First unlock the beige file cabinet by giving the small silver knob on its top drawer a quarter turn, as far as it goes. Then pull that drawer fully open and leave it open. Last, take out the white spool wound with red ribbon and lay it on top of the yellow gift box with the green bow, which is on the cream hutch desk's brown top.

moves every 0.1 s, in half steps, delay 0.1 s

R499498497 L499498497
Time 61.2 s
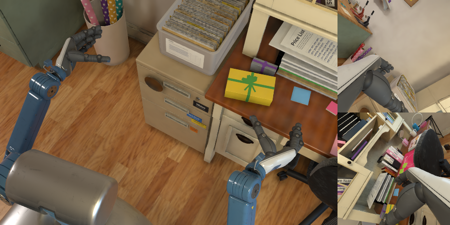C561 R585786392506513599596525491136t521485675i530648677m506649678r482650673l460647646e543855260 L427786482595506530530496405136t521515675i530352677m506351678r482350673l460353646e330849360

Ri499500500m500498500
Ri497500500m500473498r500485502l500497502
R501498498i494500500m501437479r501441491l502469509
Ri493500499m502423446r502417458l509424494
Rm503446439r503430425l510414454
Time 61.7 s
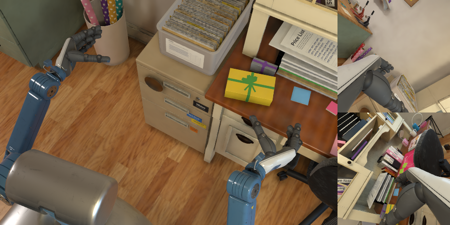C561 R585786392506513599596525491126t521485675i527648677m506616673r482625674l461638650e543855261 L426786482595506529530496405136t521515675i530352677m506351678r482350673l460353646e330849359

Rm502478457r502469435l506446436
Rm501496484l501487452
Rm500499491r501500492l499502479
Rr501500497l501500495
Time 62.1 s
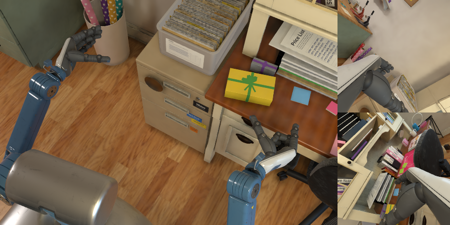C561 R585786392506513599596525491097t521484675i522643678m509562612r485557597l469554593e543855261 L426786482595506529530496405136t521515675i530352677m506351678r482350673l460353646e330849359

Rl501500497 Li499500500m500502500
Rl501500497 Li497500500m500527498r500515502l500503502
Rl501501498 Li494500500m501563479r501559491l502531509
Rl501501498 Li493500499m502577446r502584458l509576494
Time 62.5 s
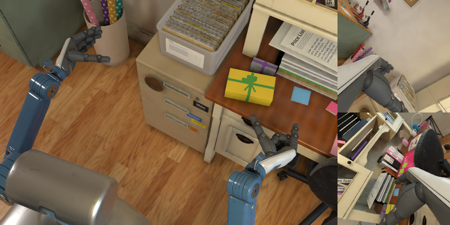C561 R585786392506513599596525491097t521484675i522643678m508562606r486557594l469555586e543855261 L426786482595506529530496405136t521515675i529352677m506359678r482354673l460354646e330849359

Lm503554439r503570425l510586454
Lm502522457r502530440l506554436
Lm501504484r501506471l501513452
Lm500501491r501500495l499498479
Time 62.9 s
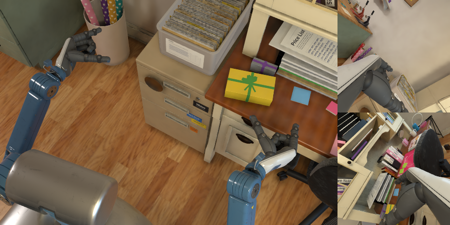C561 R585786392506513599596525491097t521484675i522643678m508562606r486557594l470556585e543855261 L426786482595506529530496405098t521516675i522357678m509437615r485443605l470447608e330849359

Ri500501500 Li500499500r501500493l501498491
R493506501501500503500t500503501i500498500 Lt500497501i500502500
R483520507501500507500t500507501i500495500 Lt500493501i500506500l501500498
R472536515502500514500t500510501i500491500 Lt500490501i500509500
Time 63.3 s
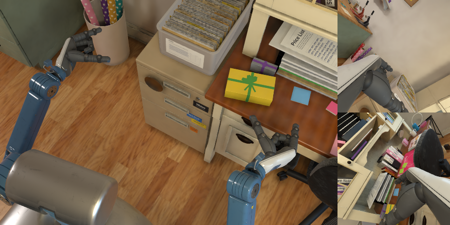C561 R584786393506513599596526491096t521485675i522643678m508562606r486557594l470556584e542855261 L427786482595506529530496405096t521515675i522357678m509438606r486443595l470444585e330849359

R463550522502500519500t500511501i500491500e452520517 Lt500489501i500509500
R453562528502500523500t499510500i499490500e442522518 Lt499490500i499509500
R447568532502500528500t499510500i499490500e430524519 Lt499490500i499510500
R443572535502498528500t500510500i500489500e426522519 Lt500490500i500511500
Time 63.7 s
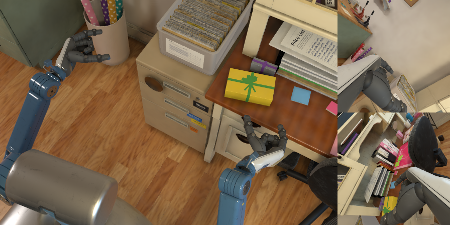C561 R577797398504512599592539491077t521498677i522631678m508562606r486557594l470556584e532860264 L426786482595506530530496405077t521502677i522369678m509438606r486443594l470445585e330849360

R443576535502498528500t500510500i500490500e456512503 Lt500490500i500511500
R446576534502498528500t500511500i500490500e478506496 Lt500489500i500510500
R446574534501498530500t500510500i500490500e495502491 Lt500490500i500510494
R445574535501498530500t500510500i500489500e494502495 Lt500491499i500510487
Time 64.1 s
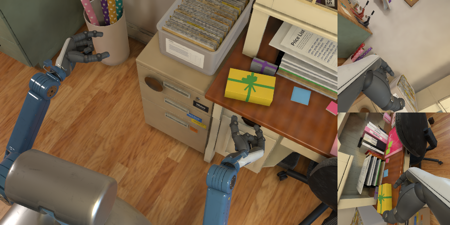C561 R564813406501511599582557493057t521511677i521617678m508562606r486557594l470556584e520863265 L426786482595506529530496405057t521489677i521383678m509438606r486443594l470445585e330849360

R447574536501498530500t500510500i500489500e482504500 Lt500491494i501510482
R446576538501498530500t500510500i500489500e496502500 Lt501490487i501505490
R446574538502498528500t500510500i500489500e491502505 Lt501491484i501504492
R450574538500498527500t500510500i500488500e469506514 Lt500497491
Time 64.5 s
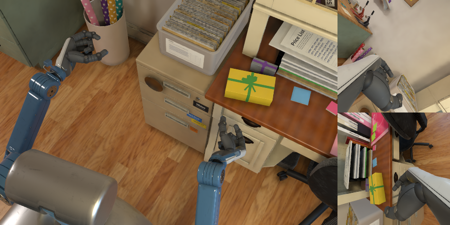C561 R552830415499509600567574494038t521524677i522604678m509562606r486557594l470556584e517864264 L426786482595506530530496405037t522475671i522397661m509438606r486443594l470445585e330849359

R451572541501498530500t500510500i500488500e455508520 Lt501496491i501502496
R449572544501498530500t500511500i499494500e455506525 Lt500498498i500500501m500500499
R451574545500498527500t500511500i500495500e458506526 Lt500494499i500504500m500500497r500500497l500500498
R452572548500498527500t501503499i501494499m500500499e461504530 Lt500499497i500500499m501500500r499500500l501500500
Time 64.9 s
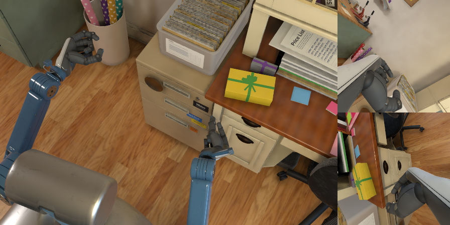C561 R540846425497506600549587496018t521536677i522591679m509562606r486557594l470556584e507865267 L426786482595506530530496405029t523469658i523399657m509438606r486443594l470445585e330849360

R456572550501498530500t501510497i502486496m500500496r500501497l500500497e465502534 Lt500499500i500501499m501500500r499500500
R458570553501498530500t500502500i499500500m500501500r499500500l500499500e470500539 Lt501501497i500498500m500500501r500500501l500500501
R461570557501498530500t500502500i499500500m500500501e477498542 Li500499500
R464566560500498527500t500505499i500496499m500500498r500500498l500500499e483496548
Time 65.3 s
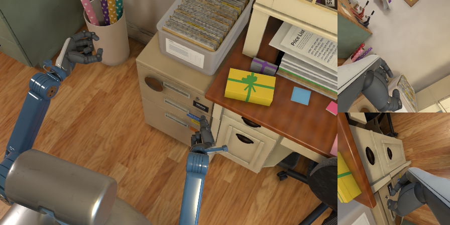C561 R530863436495504600530596498004t522546675i523581676m509562603r486557592l470556583e499866274 L426786482595506530530496405027t523467657i523400657m509438605r486443594l470445584e330849360

R469562563500498527500t500500501i500503501m500500501r500500501l500500501e500494551
R477552560501498525500e516494550
R485544553500498522500r500500502e517492546
R491530540498498517500t500499500e525492539
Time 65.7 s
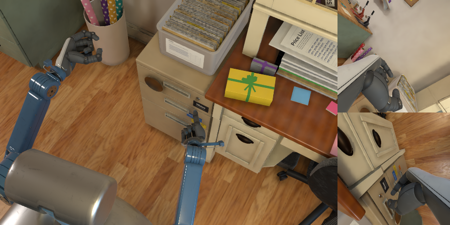C561 R522876451493500600510600500007t522546677i522586678m509562605r486557593l469555584e497865284 L426786482595506530530496405027t523467655i523400656m509438605r486443594l469445584e330849360

R497518530499498511500e530492530
R500510518499500506500e522496519
Re512498512
hold
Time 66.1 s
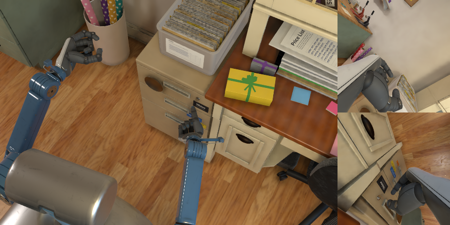C561 R520882458493499600500600501008t522545677i522587679m509562606r486557594l469555585e501864290 L426786482595506529530496405027t523467655i523400656m509438605r486443594l469445584e330849359

hold
hold
hold
L502496496
R502496496 L503494495
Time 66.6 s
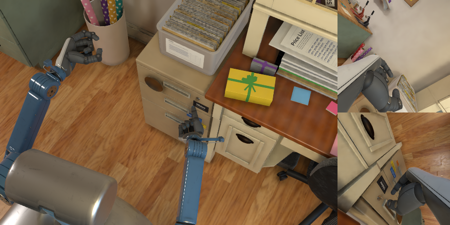C561 R521882458493500600500600500008t522545677i522587679m509562606r486557594l469555585e501864290 L426786482595506529530496405027t523467655i523400656m509438605r486443594l469445584e330849360

hold
hold
R502496501t500501500i500499500
R505496513t500502500
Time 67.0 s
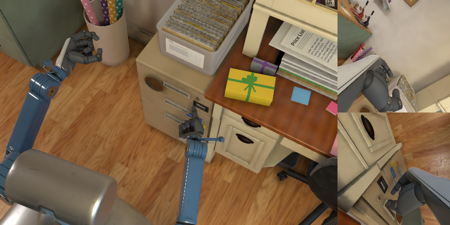C561 R521882458493500600500600500008t522545677i522587679m509562606r486557594l469555585e501864290 L427786482595506529530496405027t523467655i523400656m509438605r486443594l469445584e330850360

R507496530500498500500
R512496544
R515496547e532484549
R516496541e534484544
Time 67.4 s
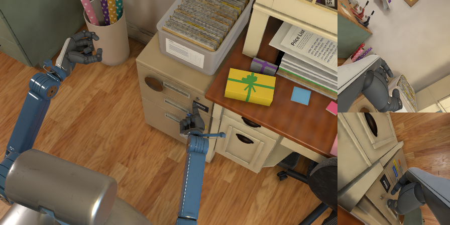C561 R522881464492499600500600501006t522547677i522586679m509562606r486557594l469555585e503862296 L427786482595506530530496405027t523467655i523400656m509438605r486443594l469445584e330850360

R516496530t500501500i500497500e523486536
R511498519t499505500i500494500e512490526
R507496512i500494500e508492520
R505498504t500505500i501493500
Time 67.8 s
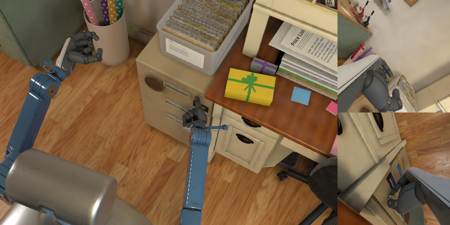C561 R525881472492499600500600501003t522548677i522584679m509562606r486557594l469555585e508860303 L427786482595506529530496405027t523467655i523400656m509438605r486443594l469445584e330850360

Rt500505500i501494500
Ri501493499
R505492504499500497500t500505500
R505490504494500486500t501509497i502487496m500500498r500501498l501501498
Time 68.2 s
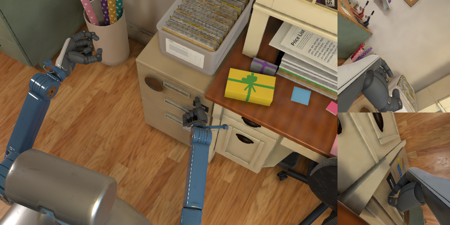C561 R525882472492500600500600500000t521553677i523579679m509562606r486557594l469555585e508860303 L427786482595506529530496405027t523467655i523400656m509438605r486443594l469445584e330849359

R505488504486502473500t502520492i504477491m500499495r500500496l501501496e509490522
R502488505483502467500t504528488i506470486r500500496e513488529
R505488504483502467500t503527489m500500495r500500496l501501496e507488532
R505488504483500467500i505472488m500500495r500500496l501501496e510486534
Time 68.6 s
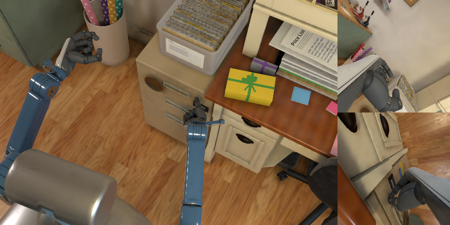C561 R525881472493511599516598490000t522555676i523575678m509561601r486557590l470556582e510858306 L426786482595506530530496405027t523467655i523400656m509438605r486443594l469445584e330849360

R505488504481500466500r500500496e516482535 L499496497
R505488504481502466500m500500496r500501496l500501497e511482537
R504490506483502467500t503528489m500500496r500501496l500501497e508482539
R504490506484502465500e516480539
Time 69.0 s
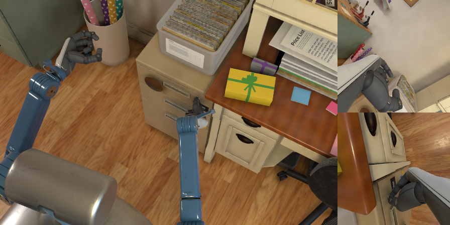C561 R525881472497527596539589476000t522555676i524574678m509562596r486557586l470557577e512856312 L426786482595506529530496405027t523467655i523400656m509438605r486443594l469445584e330849360

R504490506484502465500m500500496r499501496l500501497e516478541
R504490506483500467500e516476544
R504490506483500467500t502528489m500501497r499502498l500501498e516472545
R504490506483500467500e517470548
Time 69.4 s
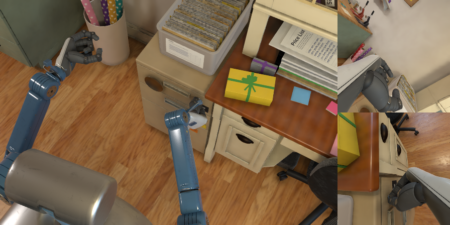C561 R525881472505540591559573465000t522555676i524574678m509562591r486558581l469559574e515852319 L426786482595506529530496405027t523467655i523400656m509438605r486443594l469445584e330850360

R504492506483500467500m500502498r500502499e516468550 L502498496
R504492506484500465500e517466551
R503492508482500464500e520460554
R503494508481500466500e526452561
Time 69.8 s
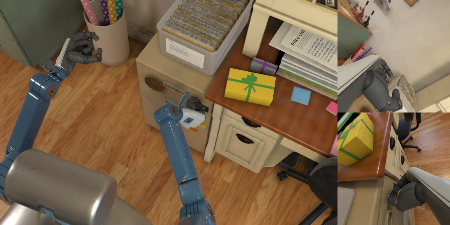C561 R525881472516550585574551456000t522555676i524574678m509564589r486560580l469559573e519846327 L426786482595506530530496405027t523467655i523400656m509438605r486443594l469445584e330849359

R505494509483500467500e525446563
R505494507483500467500e518444562
R505494507480500468500e508444562
R505496507480500468500e497446561
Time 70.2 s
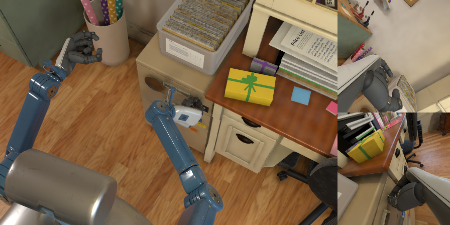C561 R524881472530556578583524450000t522555676i524573678m509564589r486560580l469559573e524836339 L426786482595506530530496405027t523467655i523400656m509438605r486443594l469445584e330850359

R505496507481500466500e487448558
R507496508481500466500e472460549
R507496508480500468500e458472540
R507496508482500469500e450476534
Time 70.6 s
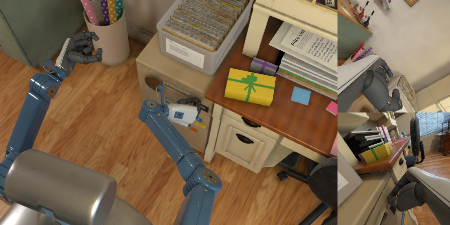C561 R524880472544557569586496449000t522554677i524573678m509564589r486560580l469559573e521827350 L426786482595506530530496405027t523467655i523400656m509438605r486443594l469445584e330850360

R507496508483500467500t501522492i503479491r500501499e442484527
R510496507487500476500t500507498i501493498e453492519
R511498505494500486500t500499500i501500500r500499500e470494512
Ri501500500r500499500
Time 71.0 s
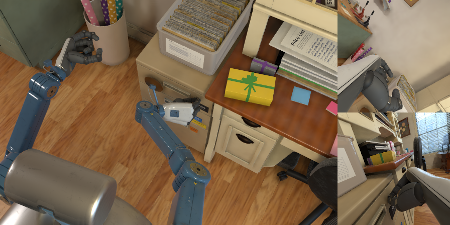C561 R524880473555556562583472451000t522554677i523574678m509564589r486561580l469559573e512824355 L426786482595506529530496405027t523467655i523400656m509438605r486443594l469445584e330850360

Ri501501500
Rt499500500i500502500
Rt499498500i500504500
Rt499494499i499513500m500498504r500499502l501498503
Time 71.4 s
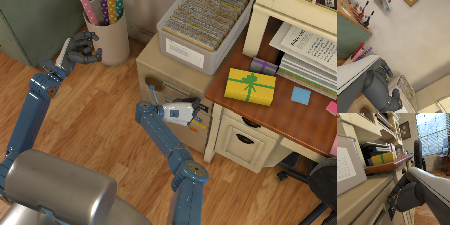C561 R524880472557555561582470451000t523551677i524574678m509564589r486560580l469559573e511824355 L427786482595506529530496405027t523467655i523400656m509438605r486443594l469445584e330850360

Rt499490499i498518500m500499506r500498506l501496504
Rt499486500i497523500m500499511r500499505l501498508
Rt500485500i497524501m500499509r500499509l500500505
R505494503t500488500i497519501m500501506l500500503 L502498496
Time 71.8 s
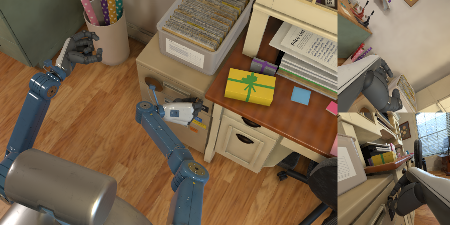C561 R524881473557555561582469451009t521543676i523585676m509563596r486558585l470556577e511824355 L427786482595506529530496405027t523467655i523400656m509438605r486443594l469445584e330850360

R496490489t501497500i499514501m500500506r500499507l501499505 L510512494495498497500
R487486471500498500500t501495501i500507502m500500503l501499504 L518528491487498494500
R484482456499492502500t501495501i501503501m500500502 L528542489485496490500
R486474446497486505500t501492501i501503501m500500501l500500501 L531548486483494489500
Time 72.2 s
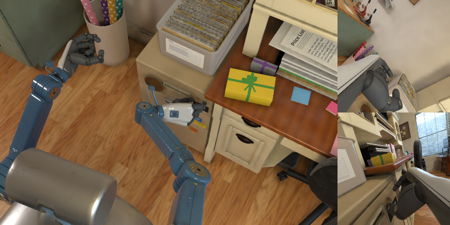C561 R523879470557555561582469452029t521534676i521605677m509562604r486557593l470555584e514826353 L428789481595505530530491405027t523467655i523399656m509438605r486443594l469445584e334852358

R493472441496482507500t500491500i500505500e582528442 L536554486479494488500
R505468440494476508500t500490500i500508500e586534424 L539560488475496488500
R516464439494472508500t500489500i500510500e587536409 L541568489473494487500
R524460434495470511500t500489500i500511500e587536395 L546572487473494487500
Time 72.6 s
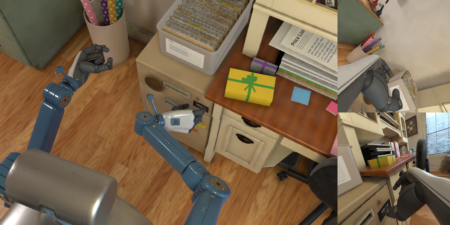C561 R521873459545560566589472465042t521523677i521611678m509562605r486557594l470555584e532832340 L436801479594501533532473409027t523467655i523399656m509438605r486443594l469445584e348859350

R527456431495468511500t500490500i500510500e592524394 L554576486469494485500e563520466
R530452430495466511500t500493500e602500401 L555578487468492484500e526508484
R530452430495466511500e606480405 L554580491469492485500e495498497
R528454429494464513500e606468405 L553580492469492485500e498500504
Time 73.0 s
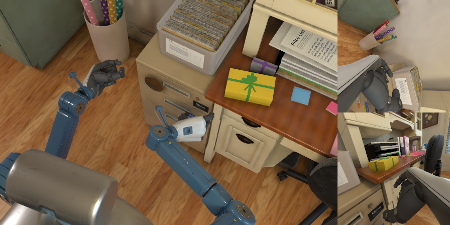C561 R526864445523567571597479489061t521510677i521623678m509562605r486557594l470555585e553836319 L446818477592498538532450419027t523467655i523399656m509438605r486443594l469445584e360863342

R530454430494464513500e603458403 L555578491468492484500e508502506
R530452430493464514500e598448403 L557576492468494484500e515502510
R529454432491464513500e592440403 L556576494468494484500e518502513
R527456435492466512500e584434405 L558576495468494484500e514500520
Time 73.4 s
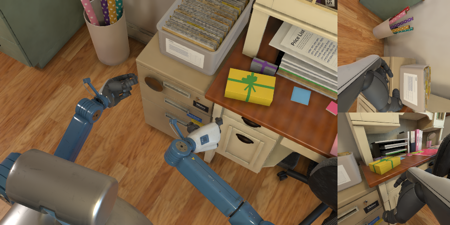C561 R531855430498572570598488515063t521509677i521624678m509562605r486557594l470555585e575827298 L458835477590495544528429435027t523467655i523399656m509438605r486443594l469445584e361864342

R524458438494468513500e573430411 L557574497469492485500e514500527
R517464451495474511500 L556574499469492485500e522500528
R512474466496482507500 L558574499468494484500e545506517
R507486481497490505500 L559572502468494484500e565508507
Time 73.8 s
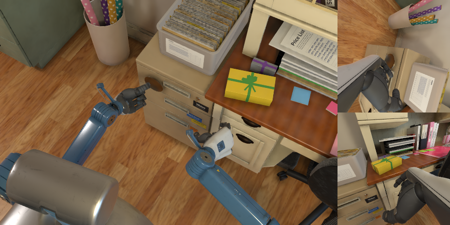C561 R535847417478574563593497536063t521509677i521624678m509562605r486557594l470555585e590814280 L471853476586494551521413455027t523467655i523399656m509438605r486443594l469445584e364864345

L562572501467494486500e574506503
R499496497500498500500 L561570503467494486500e575504506
L560568505468494484500e573502509
L555560507471494486500e565500512
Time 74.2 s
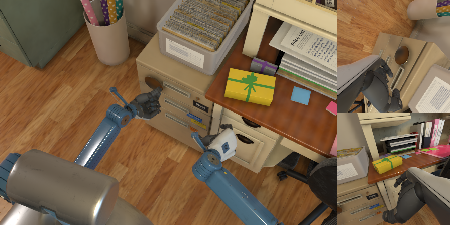C561 R535845415473574561591499541063t521509677i521624678m509562605r486557594l470555585e593810276 L485869478583496556510403478027t523467655i523399656m509438605r486443594l469445584e379865346

L547552505476494490500e556498514
L534538503481496493500
L523524502487498496500
L511510501492500498500
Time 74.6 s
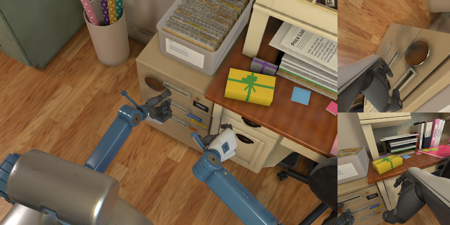C561 R535845415473574561591499541063t521509677i521624678m509562605r486557594l470555585e593810276 L495881479580499560501400496027t523467655i523399656m509438605r486443594l469445584e391865347

hold
L498498499500500500500
hold
hold
hold
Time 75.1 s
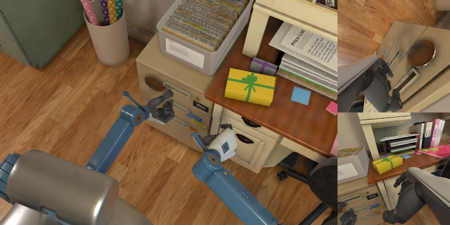C561 R535845415473574561591499541063t521509677i521624678m509562605r486557594l470555585e593810276 L497883479580500560500400500027t523467655i523399656m509438605r486443594l469445584e393865348

hold
R497498501 L497496501
R496498500 L495496502
R496498500
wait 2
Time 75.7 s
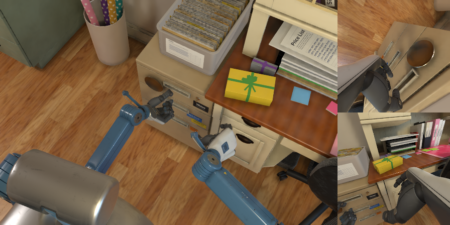C561 R535845415473574561591499541063t521509677i521624678m509562605r486557594l470555585e593810276 L496883480580500560500400500027t523467655i523399656m509438605r486443594l469445584e392865348

L506498514
L516498530
L522496537
L520498536498500499500
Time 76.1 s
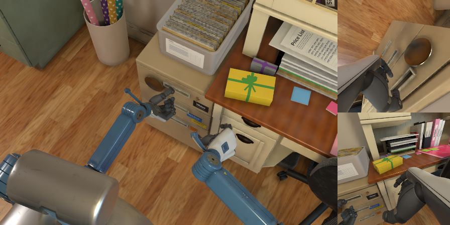C561 R535845415473574561591499541063t521509677i521624678m509562605r486557594l470555585e593810276 L499883484580500560500400499027t523467655i523399656m509438605r486443594l469445584e394865351

L518496531e518490540
L515498525
L509498518
L505496512
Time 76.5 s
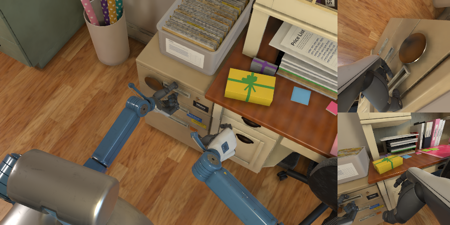C561 R535845415473574561591499541063t521509677i521624678m509562605r486557594l470555585e593810277 L503883491580500560500400500027t523467655i523400656m509438605r486443594l469445584e398863358

hold
hold
hold
Lt501495501i500503501
Lt501494501i500504501
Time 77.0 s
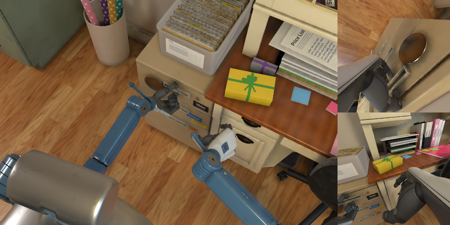C561 R535845415473574561591499541063t521509677i521624678m509562605r486557594l470555585e593810276 L503883491580500560500400501027t523467654i523400655m509438605r486443594l469445584e399862359

hold
Lt501497500i500504501
Li500504501
L505492509t501501500
Lt501503501i500504501
hold
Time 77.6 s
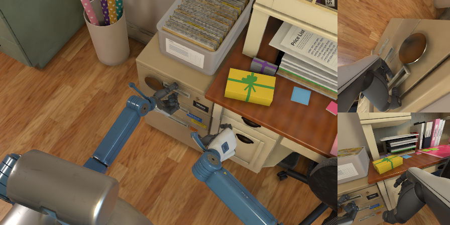C561 R535845415473574561591499541063t521509677i521624678m509562605r486557594l470555585e593810276 L503883491580501560500400501020t523462654i524404655m509438605r486443594l469445584e399862359

Lt501502501i500504501
Li500504501
hold
Li500504501
hold
Li500504501
hold
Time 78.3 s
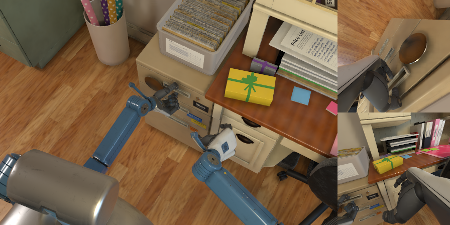C561 R535845415473574561591499541063t521509677i521624678m509562605r486557594l470555585e593810277 L503884491580501560500400501018t523463654i525408655m509438605r486443594l469445584e399862359

Li500504501
hold
Li500500501
Lt502493499i501504499m500500499r500500499l501500499
Lt502486496i502510496m500500496r500500496l501499496
Lt503482495i503515494m500500495
Lm500500495r500500496l501499496
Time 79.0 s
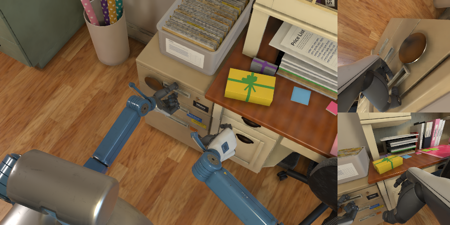C561 R535845415473574561591499541063t521509677i521624678m509562605r486557594l470555585e593810276 L503883491580501560500400501015t523460653i525410654m509438602r486443591l470444582e399862359

Lm500500496r500500496l501499497
Lm500500496r500500496l501499497
Lt502485495m500500496r500499496l500499497
Lm500500496r500499496l500499497
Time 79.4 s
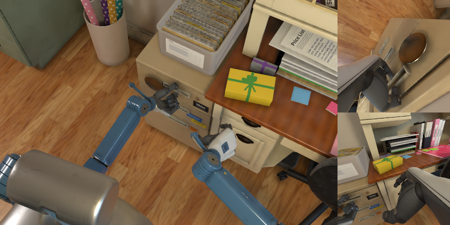C561 R535845415473574561591499541063t521509677i521624678m509562605r486557594l470555585e593810276 L503883491580500560500400501014t523459653i525409655m509438597r486443586l470443578e399862359

Lm500500496r499499496l500499497
Lm500500496r499499496l500499497
hold
Lm500498497r500498498l500499498
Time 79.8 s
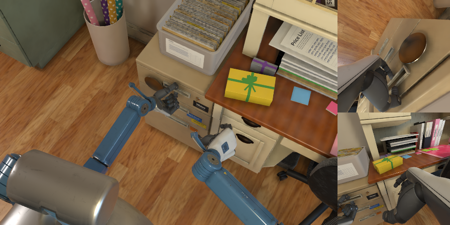C561 R535845415473574561591499541063t521509677i521624678m509562605r486557594l470555585e593810276 L503883491580500560500400501014t523459653i525409655m509438591r486442581l469441574e399862359

hold
hold
L497494501r499498499
L492494489
L484494474
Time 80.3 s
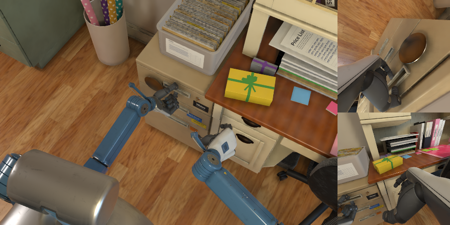C561 R535846415473574561591499541063t521509677i521624678m509562605r486557594l470555585e593810276 L503883491580500560500400501015t524459654i525409655m509436589r486440580l469440572e399863358

L473494460t502488495
L467496448t501486494i502517492e467510457
L465496445e465510454
R498498499 L463496444t502488495i502515493e466508450
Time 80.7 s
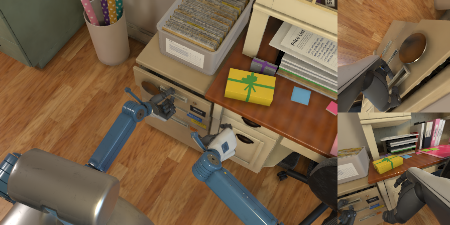C561 R535845415473574561591499541063t521509677i521624678m509562605r486557594l470555585e593810276 L498883482580500560500400500014t523458654i525409656m509436589r485439580l469440572e395864352

L465496443t502486494i503517492e468508451
L466496446t502490496i502513494r500499499e468506451
L466496446e468504451
L465496445t502488495i503515493e468502451
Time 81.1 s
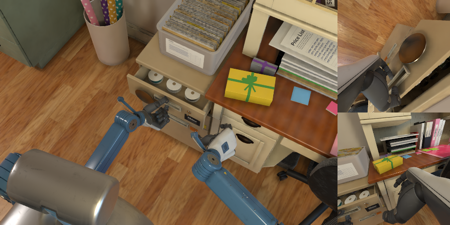C561 R535846415473574561591499541063t521509677i521624678m509562605r486557594l470555585e593810276 L491883470580500560500400500014t523458654i524409656m509436589r486439579l469440572e388866340

L465496443t502486494i503517492e467502448
L465496445e466500450
L466496446t501491496i502513494e466496450
L466496446t502490496i503514494e466494450
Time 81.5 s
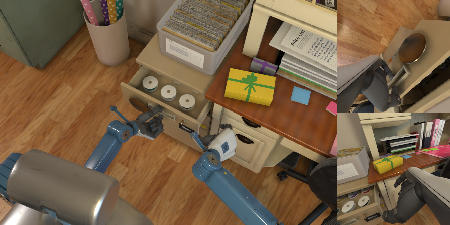C561 R535846415473574561591499541063t521509677i521624678m509562605r486557594l470555585e593810276 L484883458580500560500400500014t523458654i524409656m509436589r486439579l469440572e380866328

L465496445t501492497i502512495e467494448
L465496445t502490496i503514494e467492448
L465496445t501492497i502512495e467490448
L465498445t501494497i501511495e465488449
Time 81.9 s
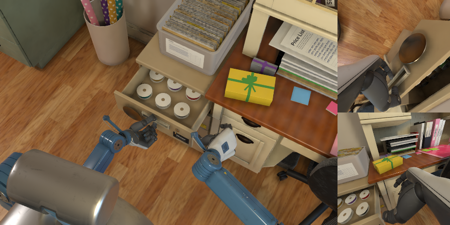C561 R535846415473574561591499541063t521509677i521624678m509562605r486557594l470555585e593810276 L477883447580500560500400500014t523458654i525409656m509436589r486439579l469440572e373865317

L465498445t501496498i501509496e465486449
L465498445e465484449
L465496443e465482449
L465498443e465480449
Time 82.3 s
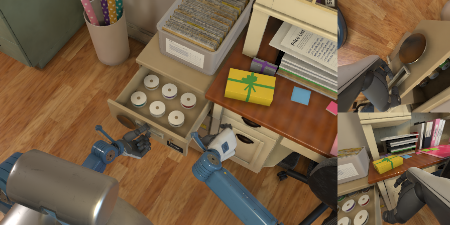C561 R535846415473574561591499541063t521509677i521624678m509562605r486557594l470555585e592810276 L469883435580500560500400500015t524458654i525409657m509436589r486439579l469440572e365862305

L466498446t500496499e465476449
L466496446t501494499e466474450
L466500446t501493499i500504500e466474452
L467502448t500503502i499496504m500502516r500504515l501504513e465474454
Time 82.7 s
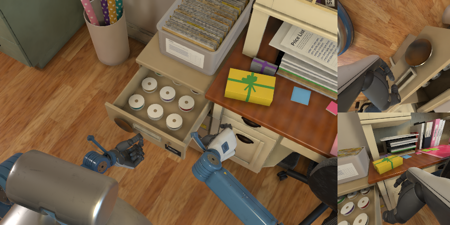C561 R535845415473574561591499541063t521509677i521624678m509562605r486557594l470555585e592810276 L462882423580500560500400500005t525453652i526418653m509436589r486439579l469440572e358856293

L475500461t499502502i499499504e472478466
L489500481t499499502i500501503e487490485
Lt500494501m500499504e498498499
Lt500494500i500506499
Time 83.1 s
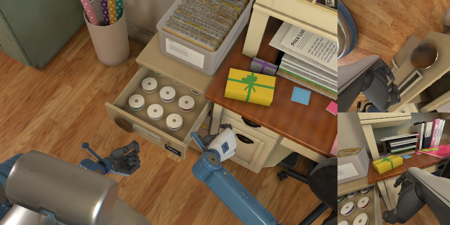C561 R535845415473574561591499541063t521509677i521624678m509562605r486557594l470555585e593810277 L458882416580500560500400500003t524452654i526417657m509439605r486443594l470444585e352852285

Lt500495500i500506500
L498498499i501505500
Lt500497500i501505500
Lt500501500i499497499
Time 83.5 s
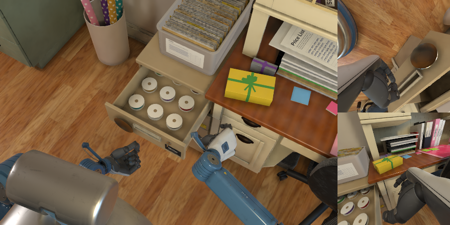C561 R535846415473574561591499541063t521509677i521624678m509562605r486557594l470555585e592810277 L458882416580500560500400500000t524446655i526423657m509438605r486443594l470444585e352852285

L502498505t500505500i499492499
L505500512t500509500i498488500
L509500518t500511500i498489500
L510500520t500511501i499489500
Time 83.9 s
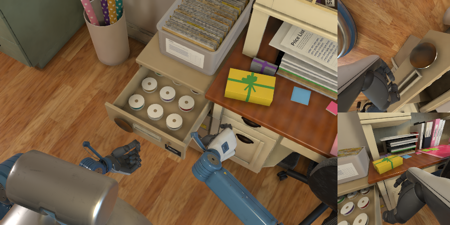C561 R535846415473574561591499541063t521509677i521624678m509562605r486557594l470555585e592810277 L459883418580500560500400500005t524452655i525414657m509438606r486443594l470444585e353852286

L512500521t500511501i499489500
L513500524t500509499i499490500
L512500526t499506499
L512500526e515514529
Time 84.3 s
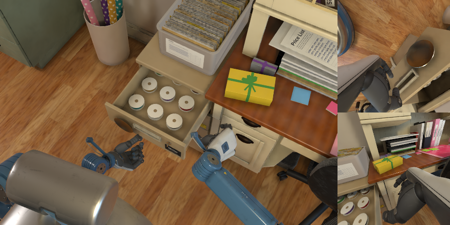C561 R535846415473574561591499541063t521509677i521624678m509562605r486557594l470555585e592810277 L462883423580500560500400500024t524465655i524401656m509438606r486443594l470444585e356855291

L513500524e513514529
L512498521e516512526
L511498519e516510521
L509498518e514510520
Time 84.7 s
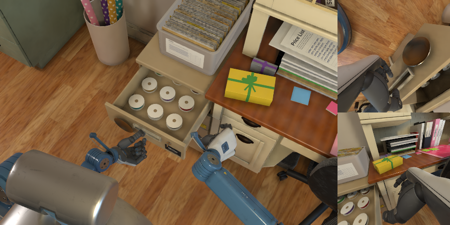C561 R535846415473574561591499541063t521509677i521624678m509562605r486557594l470555585e592810277 L465883428580500560500400500027t523467654i524400656m509438606r486443594l470444585e359858297

L509498518e514510520
L508498515e514508518
L507498512
L505498512
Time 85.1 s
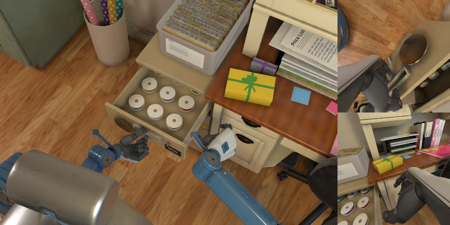C561 R535846415473574561591499541063t521509677i521624678m509562605r486557594l470555585e592810277 L468883432580500560500400500027t523467654i524400656m509438606r486443594l470444585e362860300

L505498512
L505498512
L504498511
L503498508
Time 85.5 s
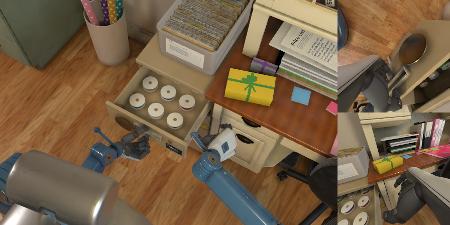C561 R535846415473574561591499541063t521509677i521624678m509562605r486557594l470555585e592810277 L469883434580500560500400500027t523467654i524400656m509438606r486443594l470444585e364861303

L502498505
L502498505t501496500i500501501
Lt501493500i500504500
L501498503t501493500
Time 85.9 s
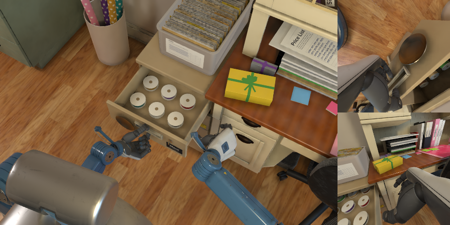C561 R535846415473574561591499541063t521509677i521624678m509562605r486557594l470555585e592810277 L470883435580500560500400500025t524465654i523400656m509438606r486443594l470444585e365861304

L501498503t500499500i501505500
L501498503t500502500i501504501
L501500503i501504501
L501498503i500504500
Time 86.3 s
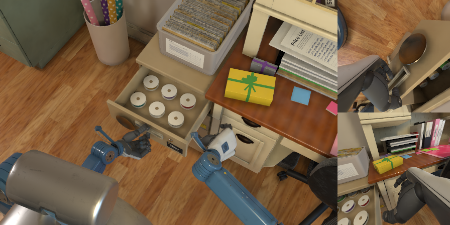C561 R535846415473574561591499541063t521509677i521624678m509562605r486557594l470555585e592810277 L470883436580500560500400500020t524463655i524406656m509438606r486443594l470444585e365861304

L500498504i500505500
Li500505500
L501498503i501504500
L501496503i500501500
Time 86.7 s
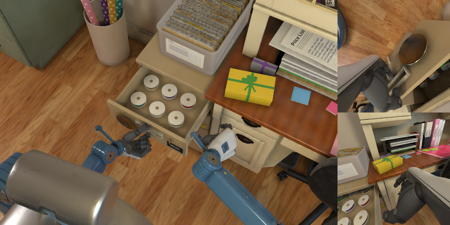C561 R535846415473574561591499541063t521509677i521624678m509562605r486557594l470555585e592810277 L470884436580500560500400500019t524464655i525410656m509438605r486443594l470444585e366861305

L503496504t501492498i501505498m500500498r500500498l501500498
L502496505t501486496i502511495m500501495r500500496l501500496
Lt502481494i503516493r500500496
Lm500500495r500500496l501499496
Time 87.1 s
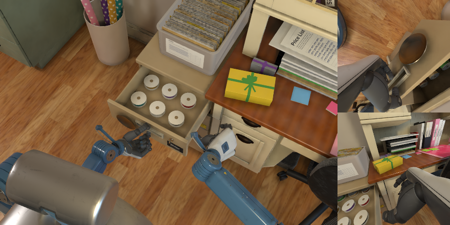C561 R535845415473574561591499541063t521509677i521624678m509562605r486557594l470555585e592810277 L471883437580500560500400500015t524461654i525411656m509438602r486443591l470444582e366862305

L500498504i503516493m500500495r500500496l501499496
Lr500499496
L500498504m500500496r500499496l500499497
L500498504m500500496r500499496l500499497
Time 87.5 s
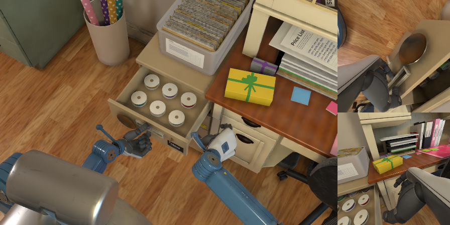C561 R535846415473574561591499541063t521509677i521624678m509562605r486557594l470555585e592810277 L471883437580500560500400500014t524461654i526411656m509439596r486442586l470443578e366862306

hold
Lt501483494m500499496r500499496l500499497
hold
hold
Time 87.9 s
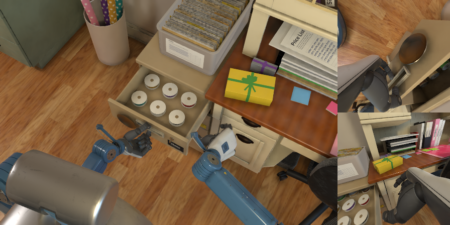C561 R535846415473574561591499541063t521509677i521624678m509562605r486557594l470555585e592810277 L471883438580500560500400500015t524460654i526411656m509438591r486441582l469442574e367862306

L495498493m500498498r499498498l500499499
L489498486
L483500476e480492481
L478500467e475490474
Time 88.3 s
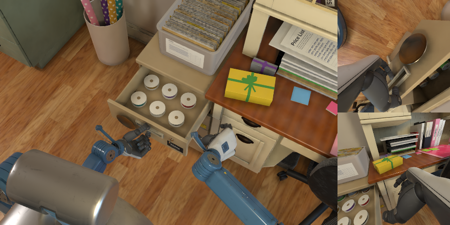C561 R535846415473574561591499541063t521509677i521624678m509562605r486557594l470555585e592810277 L470883436580500560500400500016t524460655i526411657m509436589r486440580l469440573e366862305

L476500464e474486467
L475500461e475484465
L475500461e475484465
L475500461e475484465
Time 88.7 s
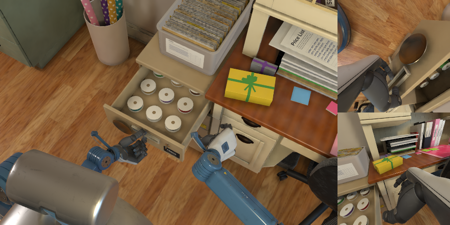C561 R535845415473574561591499541063t521509677i521624678m509562605r486557594l470555585e592810276 L466883429580500560500400500016t524460655i526411657m509436589r486440580l469440573e361859298

L476500464e476482466
L476500464e476482468
L476500462e474480467
L475500461e474480467
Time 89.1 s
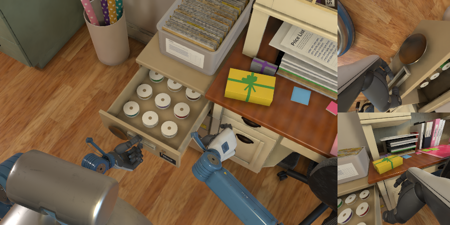C561 R535846415473574561591499541063t521509677i521624678m509562605r486557594l470555585e592810276 L461883421580500560500400500016t524460655i526411657m509436589r485440580l469440573e356855291

L475502461e474478467
L476502464e476478468
L477502464e476476471
L478502467e477478473
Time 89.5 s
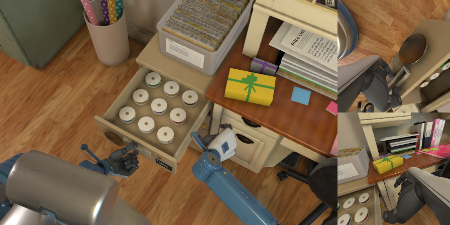C561 R535845415473574561591499541063t521509677i521624678m509562605r486557594l470555585e592810277 L457883414580500560500400500016t524460655i526412657m509436589r486440580l469440573e351850284

L482502473e483484480
L488502483e489490486
L494502490e494494495
hold
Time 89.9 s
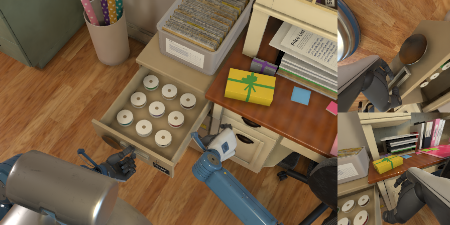C561 R535846415473574561591499541063t521509677i521624678m509562605r486557594l470555585e592810277 L454883410580500560500400500016t524460655i526412657m509436589r485440580l469440573e347847279

hold
hold
hold
Rt500497500i501504501m499499506 L495500496
Rt500490501i505512501m498504529
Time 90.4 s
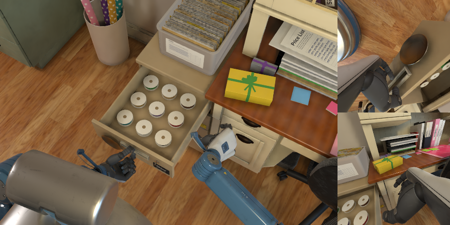C561 R535846415473574561591499541063t521509677i521624678m509562605r486557594l470555585e592810277 L454883409580500560499400500015t525460655i526412657m509436589r485440580l469440573e347847279

Rt500483500i508515501m498534559
Rt501484499i508514500m500567561
Rt500486497i508512498m502579538
Rt500492498i505508498m502545513
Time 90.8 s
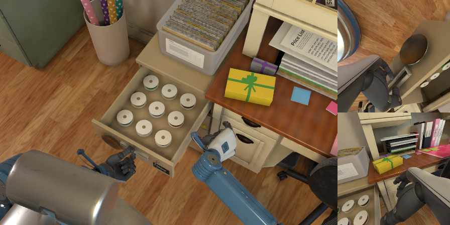C561 R535846415473574561591499541104t521492677i529641679m507594666r486557594l470555585e592810276 L454883409580500560499400500015t525460655i526412657m509436589r485440580l469440573e347847279

Rm501525501
hold
hold
hold
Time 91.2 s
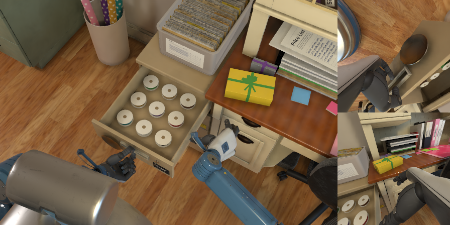C561 R535846415473574561591499541136t521484675i534649677m509647678r486557594l470555585e592810276 L454883409580500560499400500015t525460655i526412657m509436589r485440580l469440573e347847279

R485500513500504500500t500508502i500495501m500498500 Lt501488495i501511495
R470504525500508500500t500512502i500492501m500494500 L496500498t500496499i500503499
R455508538498510499500t500514501i500490501m500491500 Lt500501500i500499500
R443512548496514498500t500512500i500491500m500490500e452544590
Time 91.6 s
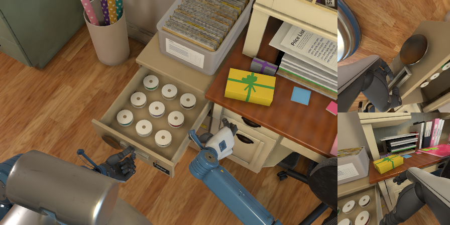C561 R533846418475574562592499538132t521491677i534643678m509647678r486557594l470555585e590813281 L454883409580500560500400500016t524461655i525412657m509436589r486440580l469440573e347847279

R432518558496516498500t500510500i500490500m500490500e435548606 Lt500501500i500499500
R426522564498518499500t500505500i500490500m500490500e422550609 L498500499t500501500i500498500
R424526565498520499500t500505500i500490500m500489500e412546606 L492500489t500504500i500496500
R425530563496520498500t500504500i500496500m500495500e406540601 L481498475t499507500i499492500m500502505r500502503l500501502
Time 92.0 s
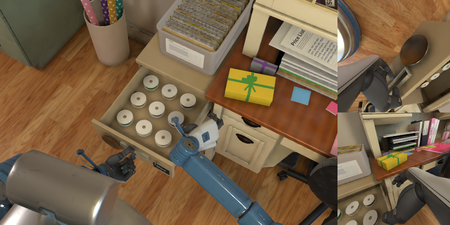C561 R520850430482576563596500528106t521505677i534630678m509634678r486557594l470555585e577824301 L454884409580500560500400500018t524462656i526411657m509436589r485440580l469440573e347847279

R425536561496520498500t500503500i500497500m500495500e403534593 L464498469t499507500i498491500m500501508r500503509l501503507
R429540559496520498500i500499500m500499500e402530586 L451498469t499503499m500501508r500500507l500502504
R434544557498520499500t500506500i500496500m500496500r500501497l500500498e403524575 L444498484t500499499m500500509r500501504l501502507
R439548552498518499500t500500499i500499500m500498500r499500500l501500500e406520565 L443498499m500501508r500500503l501501506
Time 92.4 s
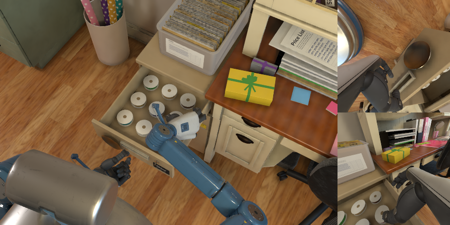C561 R505859444491577563599501513095t521509677i534625678m509626678r486557594l470555585e556831321 L447884403580500560500400501029t523469655i524401657m509437596r486442587l469443578e339841274

R448546543499516497500t500504500i500498500m500497500r499500500l501500500e416514553 L452498508m500501506
R459540533499514497500t500497500i500501500m500499500r500500502 L467498504r500500503
R472530524500510500500m501500500 L484498501502500501500m500500501r500500503l501500501
R482520514500506500500m500501500 Lr500500503
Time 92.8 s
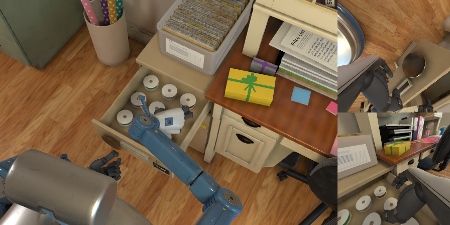C561 R494869454500579562600500501090t521512677i534623678m509623678r486557593l470555584e538835333 L436884404580500560500400501027t524467655i524400657m509438605r486442590l469444584e328836276

R491510505 L501498498
Lm500500501r500501502
hold
hold
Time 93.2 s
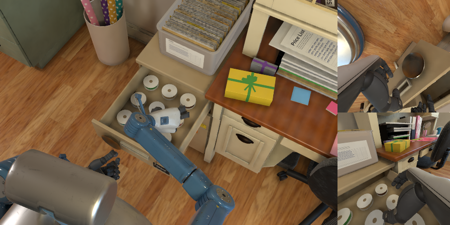C561 R491872456502579562600500498093t521509677i534623678m509624678r486557594l470555584e533835335 L436884404580500560500400500027t524467655i524400657m509438605r486443594l470444584e328835276

hold
hold
R504498497 L502498496
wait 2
L501498498
hold
R501500498
R507514499 L501498498
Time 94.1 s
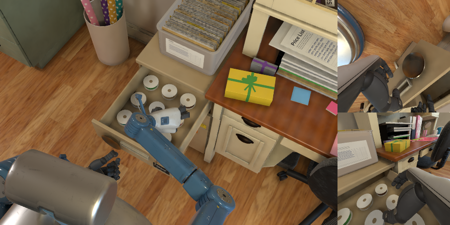C561 R492872456501579562600500498093t521509677i534623678m509624678r486557594l470555584e534835335 L436884404580500560500400500027t524467655i524400657m509438606r486443594l470444584e328835276

R514534503
R524552505e505506489
R528562507e505506489
R527566504e502508487
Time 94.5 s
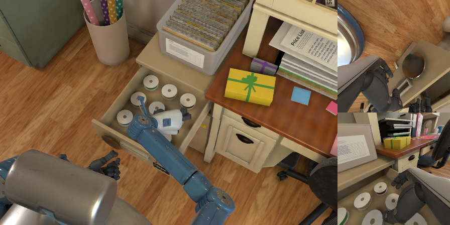C561 R494880457501579561600500498093t521509677i534623678m509624678r486557594l470555584e534837333 L436884404580500560500400500027t524467655i524400657m509438606r486443594l470444584e328835276

R521562503499500502500e496510489
R513550502e493508492
R505540498t500502500i500499500m500498500e492508494
R502528496t500506500i500495500m500495500e493506496
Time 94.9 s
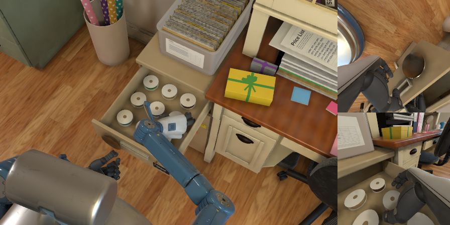C561 R499893458501579561600500498093t521509677i534624678m509624678r486557594l470555584e533839331 L436884404580500560500400500027t524467655i524400657m509438606r486443594l470444584e328835276

R499518497t500509500i500492500m500491500
R501508498t500511500i500490500m500490500
Rt500511500i500490500m500489500
R499500497t501500500i500499500m500499500
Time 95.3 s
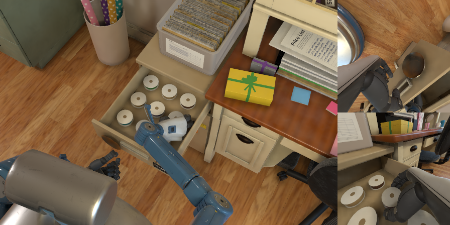C561 R499898458501579561600500498077t521518677i534616678m509617678r486557594l470555584e532840331 L436884404580500560500400500027t524467655i524400657m509438606r486443594l470444584e328835276

Rt500505499i500499499m500498499r500500498l500500499
Rt501512499i499497500m499496499r500500496l500500496
Rt500514499i499494500m499494499r500500496l501501496
Rt500515499i499491500m499491499r500500496l501501496
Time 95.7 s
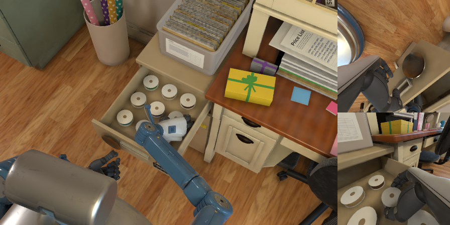C561 R499898458501579561600500498074t522520676i534615678m509615678r486557591l470555582e532840331 L436884404580500560500400500027t524467655i524400657m509438606r486443594l470444584e328835276

Ri499490499r500500496l501501496
R501498498r500500496
R501484498r500501496l500501497
R499466497t501515498r499501496l500501497
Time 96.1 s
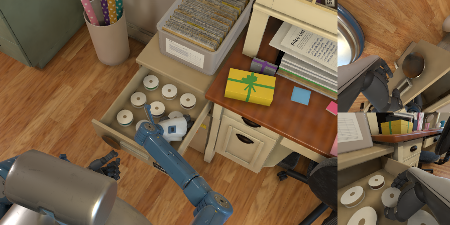C561 R499898458501579561600500498072t521520677i533613678m509614678r486557586l470557577e532840331 L436884404580500560500400500027t524467655i524400657m509438606r486443594l470444584e328835276

R495444497e513488506
R487430496t501516498i500492499r499501496l500501497e512484512
R478414491e506486516
R469406490e502486519
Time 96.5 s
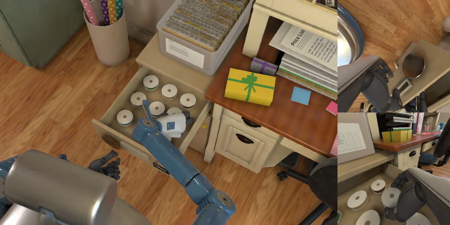C561 R497886457501579561600500498072t521520676i534613678m509614678r486558582l469558574e534838332 L436884404580500560500400500027t524467655i524400657m509438606r486443594l470444584e328835276

R477398493500498500500r500502498l500501499e506480523
R487394498500496500500e513472524
R503392504500494500500e522468524
R512390508500494500500e528464525
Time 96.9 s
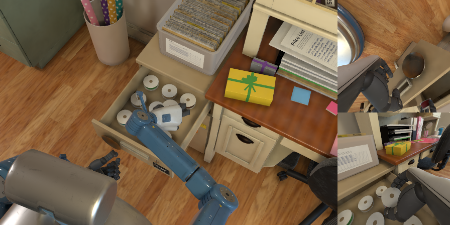C561 R493864456500579561600500500072t521520676i534613678m509614678r486560580l469559572e536834336 L436884404580500560500400500027t524467655i524400657m509438606r486443594l470444584e328835276

R515392510500492500500e528462525
R515390510500492500500e528460525
R521392508500492500500e531458524
R530396508500492500500e535456519
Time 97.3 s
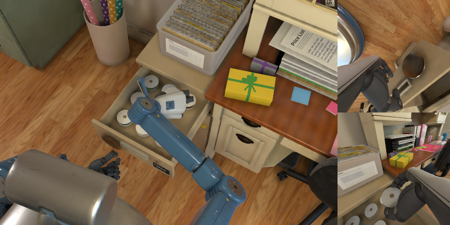C561 R496841458496579561600500506072t521520676i534613678m509614678r486560579l469559572e542825341 L436884404580500560500400500027t524467655i524400657m509438606r486443594l470444584e328835276

R547404509500492500500e542456509
R564416511502492501500e550460498
R584436510502492501500e560466482
R597458507500490500500e567474468
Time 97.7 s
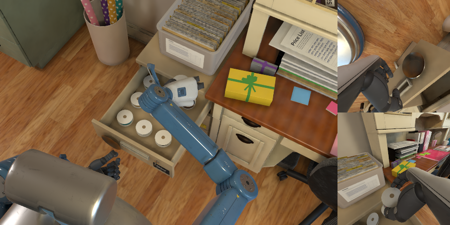C561 R507822461492579561599501512072t521520677i534613678m509614678r486560579l469559572e551816343 L436884404580500560500400500027t524467655i524400657m509438606r486443594l470444584e328835276

R606476507500490500500e568480457
R606490505502492501500e564484451
R608494506503492499500e560486449
R609496504503492499500e556486449
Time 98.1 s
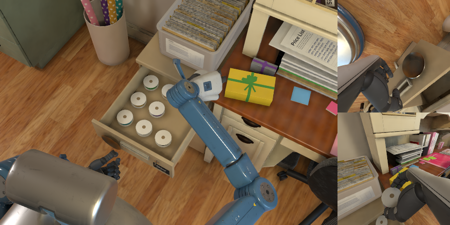C561 R529817463488579560598501519072t521520677i534613678m509614678r486560579l469559572e565811335 L436884404580500560500400500027t524467655i524400657m509438606r486443594l470444584e328835276

R609496504502492501500e551484449
R609496504502492501500e548482452
R608498506501492498500e543480457
R608498506503492499500e538482459
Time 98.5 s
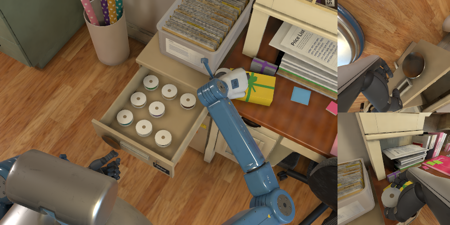C561 R552817465484579559597501526072t521520676i534613678m509614678r486560579l469559572e577807325 L436884404580500560500400500027t524467655i524400657m509438606r486443594l470444584e328835276

R606496505502494501500e535482461
R603500504502494501500e529484468
R583510503503494499500e519490474
R564520502e511498478
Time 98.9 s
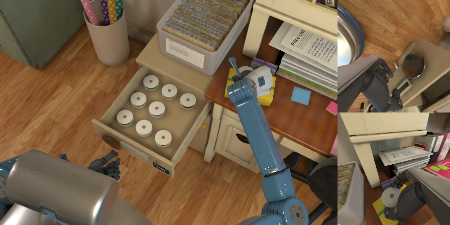C561 R575817466480579558595501532072t521520676i534613678m509614678r486560579l469559572e585802317 L436884404580500560500400500027t524467655i524400657m509438606r486443594l470444584e328835276

R536526500501500498500
R514528498
R501520498
hold
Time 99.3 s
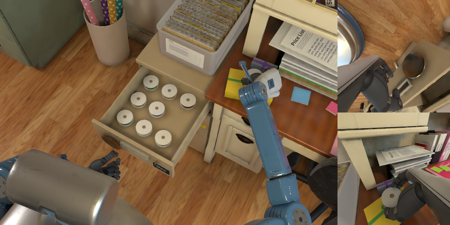C561 R582823467479579557594501533072t521520677i534613678m509614678r486560579l469559572e586802313 L436884404580500560500400500027t524467655i524400657m509438606r486443594l470444584e328835276

hold
hold
hold
hold
R496496500
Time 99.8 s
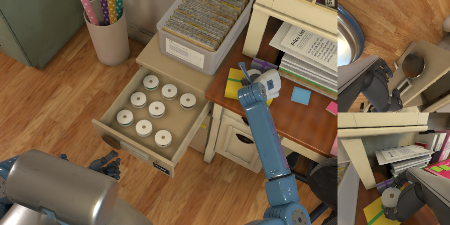C561 R582823467480579558595500532072t521520676i534613678m509614678r486560579l469559572e586803313 L436884404580500560500400500027t524467655i524400657m509438606r486443594l470444584e328835276

hold
hold
hold
R494510499
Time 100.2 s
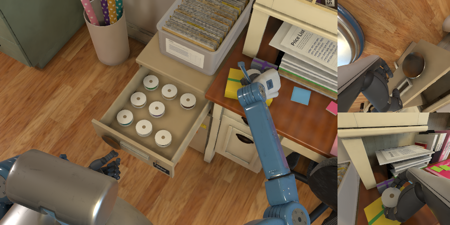C561 R581823467480579558595500532072t521520677i534613678m509614678r486560579l469559572e586803313 L436884404580500560500400500027t524467655i524400657m509438606r486443594l470444584e328835276

R489520499
R492524498
R495520497
R496516498
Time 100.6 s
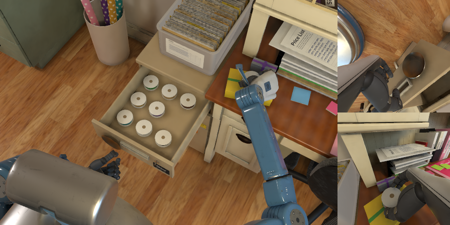C561 R580827467480579558595500532072t521520676i534613678m509614678r486560579l469559572e585805313 L436884404580500560500400500027t524467655i524400657m509438606r486443594l470444584e328835276

R498508499t500512499i499494500m500494499r500501500
R499502497t500504500i500498500m500498500
R499500497t500499500i500501500m500501500r500499500
Rr500499500
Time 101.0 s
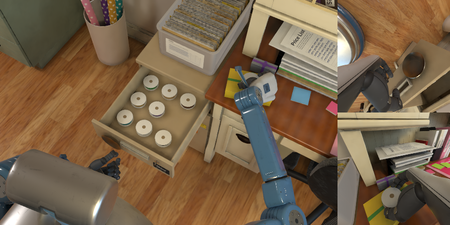C561 R580829467480579558595500532074t521519677i534613678m509614678r486561580l469559572e584807313 L436884404580500560500400500027t524467655i524400657m509438606r486443594l470444584e328835276

Ri500501500m500501500
Rt500499500i500501500m500502500
Rt500497500i500503500m500504500
Rt500493500i500506500m500508500r500499502l501498503
Rt500491500i500509500m499513500r500498506l500498505
Rt500494500m499512500r500499505l501496505
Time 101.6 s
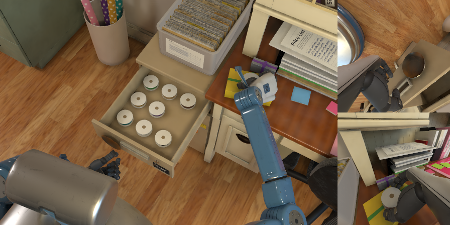C561 R580830467480579558595500532085t521513677i534619678m509619677r486559581l469558574e584807313 L436884404580500560500400500027t524467655i524400657m509438606r486443594l470444584e328835276

Rm499509500r500499509l501498506
Rl501500505
Rm500503501r500499506l501500505
Rm500501501
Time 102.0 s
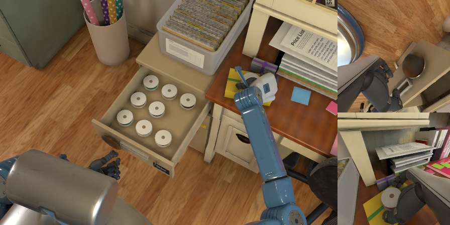C561 R580830467480579558595500532097t521508677i534624678m509629677r486557591l470556581e584807313 L436884404580500560500400500027t524467655i524400657m509438606r486443594l470444584e328835276

R498496499r500500502l500500502
R497480496m500499501l500500502
R496458494e512480503
R494432486m500496500
R488420474m500496499
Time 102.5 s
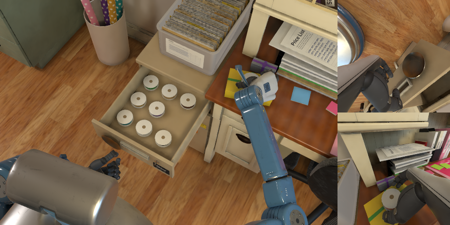C561 R579826466480579558595500532097t521508677i534624678m509628679r486557593l470555585e585805313 L436884404580500560500400500027t524467655i524400657m509438606r486443594l470444584e328835276

R474430447
R463452422e525492454
R457474406499498502500e526498437
R457484401e524502434
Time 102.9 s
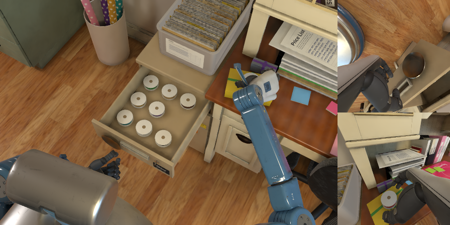C561 R575812455481579559595499532095t521508677i534624678m509625678r486557593l470555585e590801307 L436884404580500560500400500027t524467655i524400657m509438606r486443594l470444584e328835276

R455490400e519504434
R454492402e517502437
R458494413e514500444
R466494428e511498454
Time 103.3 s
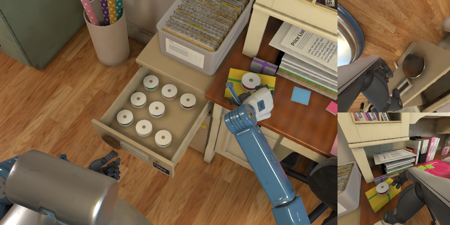C561 R566809434481578559595499532095t521508677i534624678m509625678r486557593l470555585e594802292 L436884404580500560500400500027t524467655i524400657m509438606r486443594l470444584e328835276

R474496447e509496469
R482498464e506496478
R489498481
R495498493
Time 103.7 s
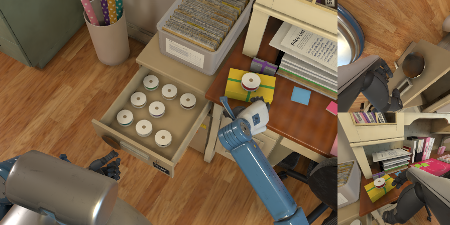C561 R560808422480579559595500532095t521508677i534624678m509625678r486557593l470555585e596802284 L436884404580500560500400500027t524467655i524400657m509438606r486443594l470444584e328835276

hold
hold
hold
hold
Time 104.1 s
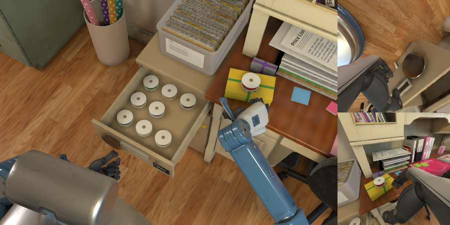C561 R560808421480579558595500533095t521508677i534624678m509625678r486557593l470555585e596802284 L436884404580500560500400500027t524467655i524400657m509438606r486443594l470444584e328835276

hold
hold
hold
hold
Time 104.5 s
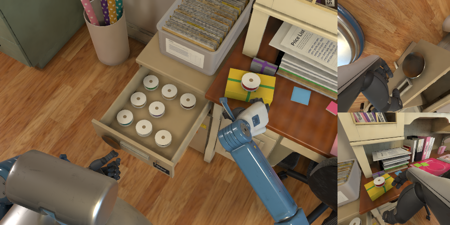C561 R560808421480579558594500533095t521508677i534624678m509625678r486557593l470555585e596802284 L436884404580500560500400500027t524467655i524400657m509438606r486443594l470444584e328835276

hold
hold
hold
hold
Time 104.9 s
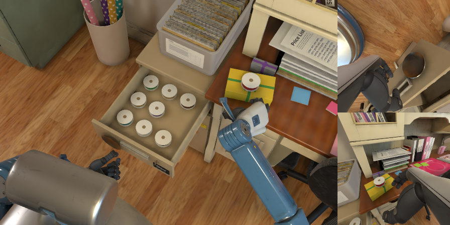C561 R560808421480579558594500533095t521508677i534624678m509625678r486557593l470555585e596802284 L436884404580500560500400500027t524467655i524400657m509438606r486443594l470444584e328835276

done
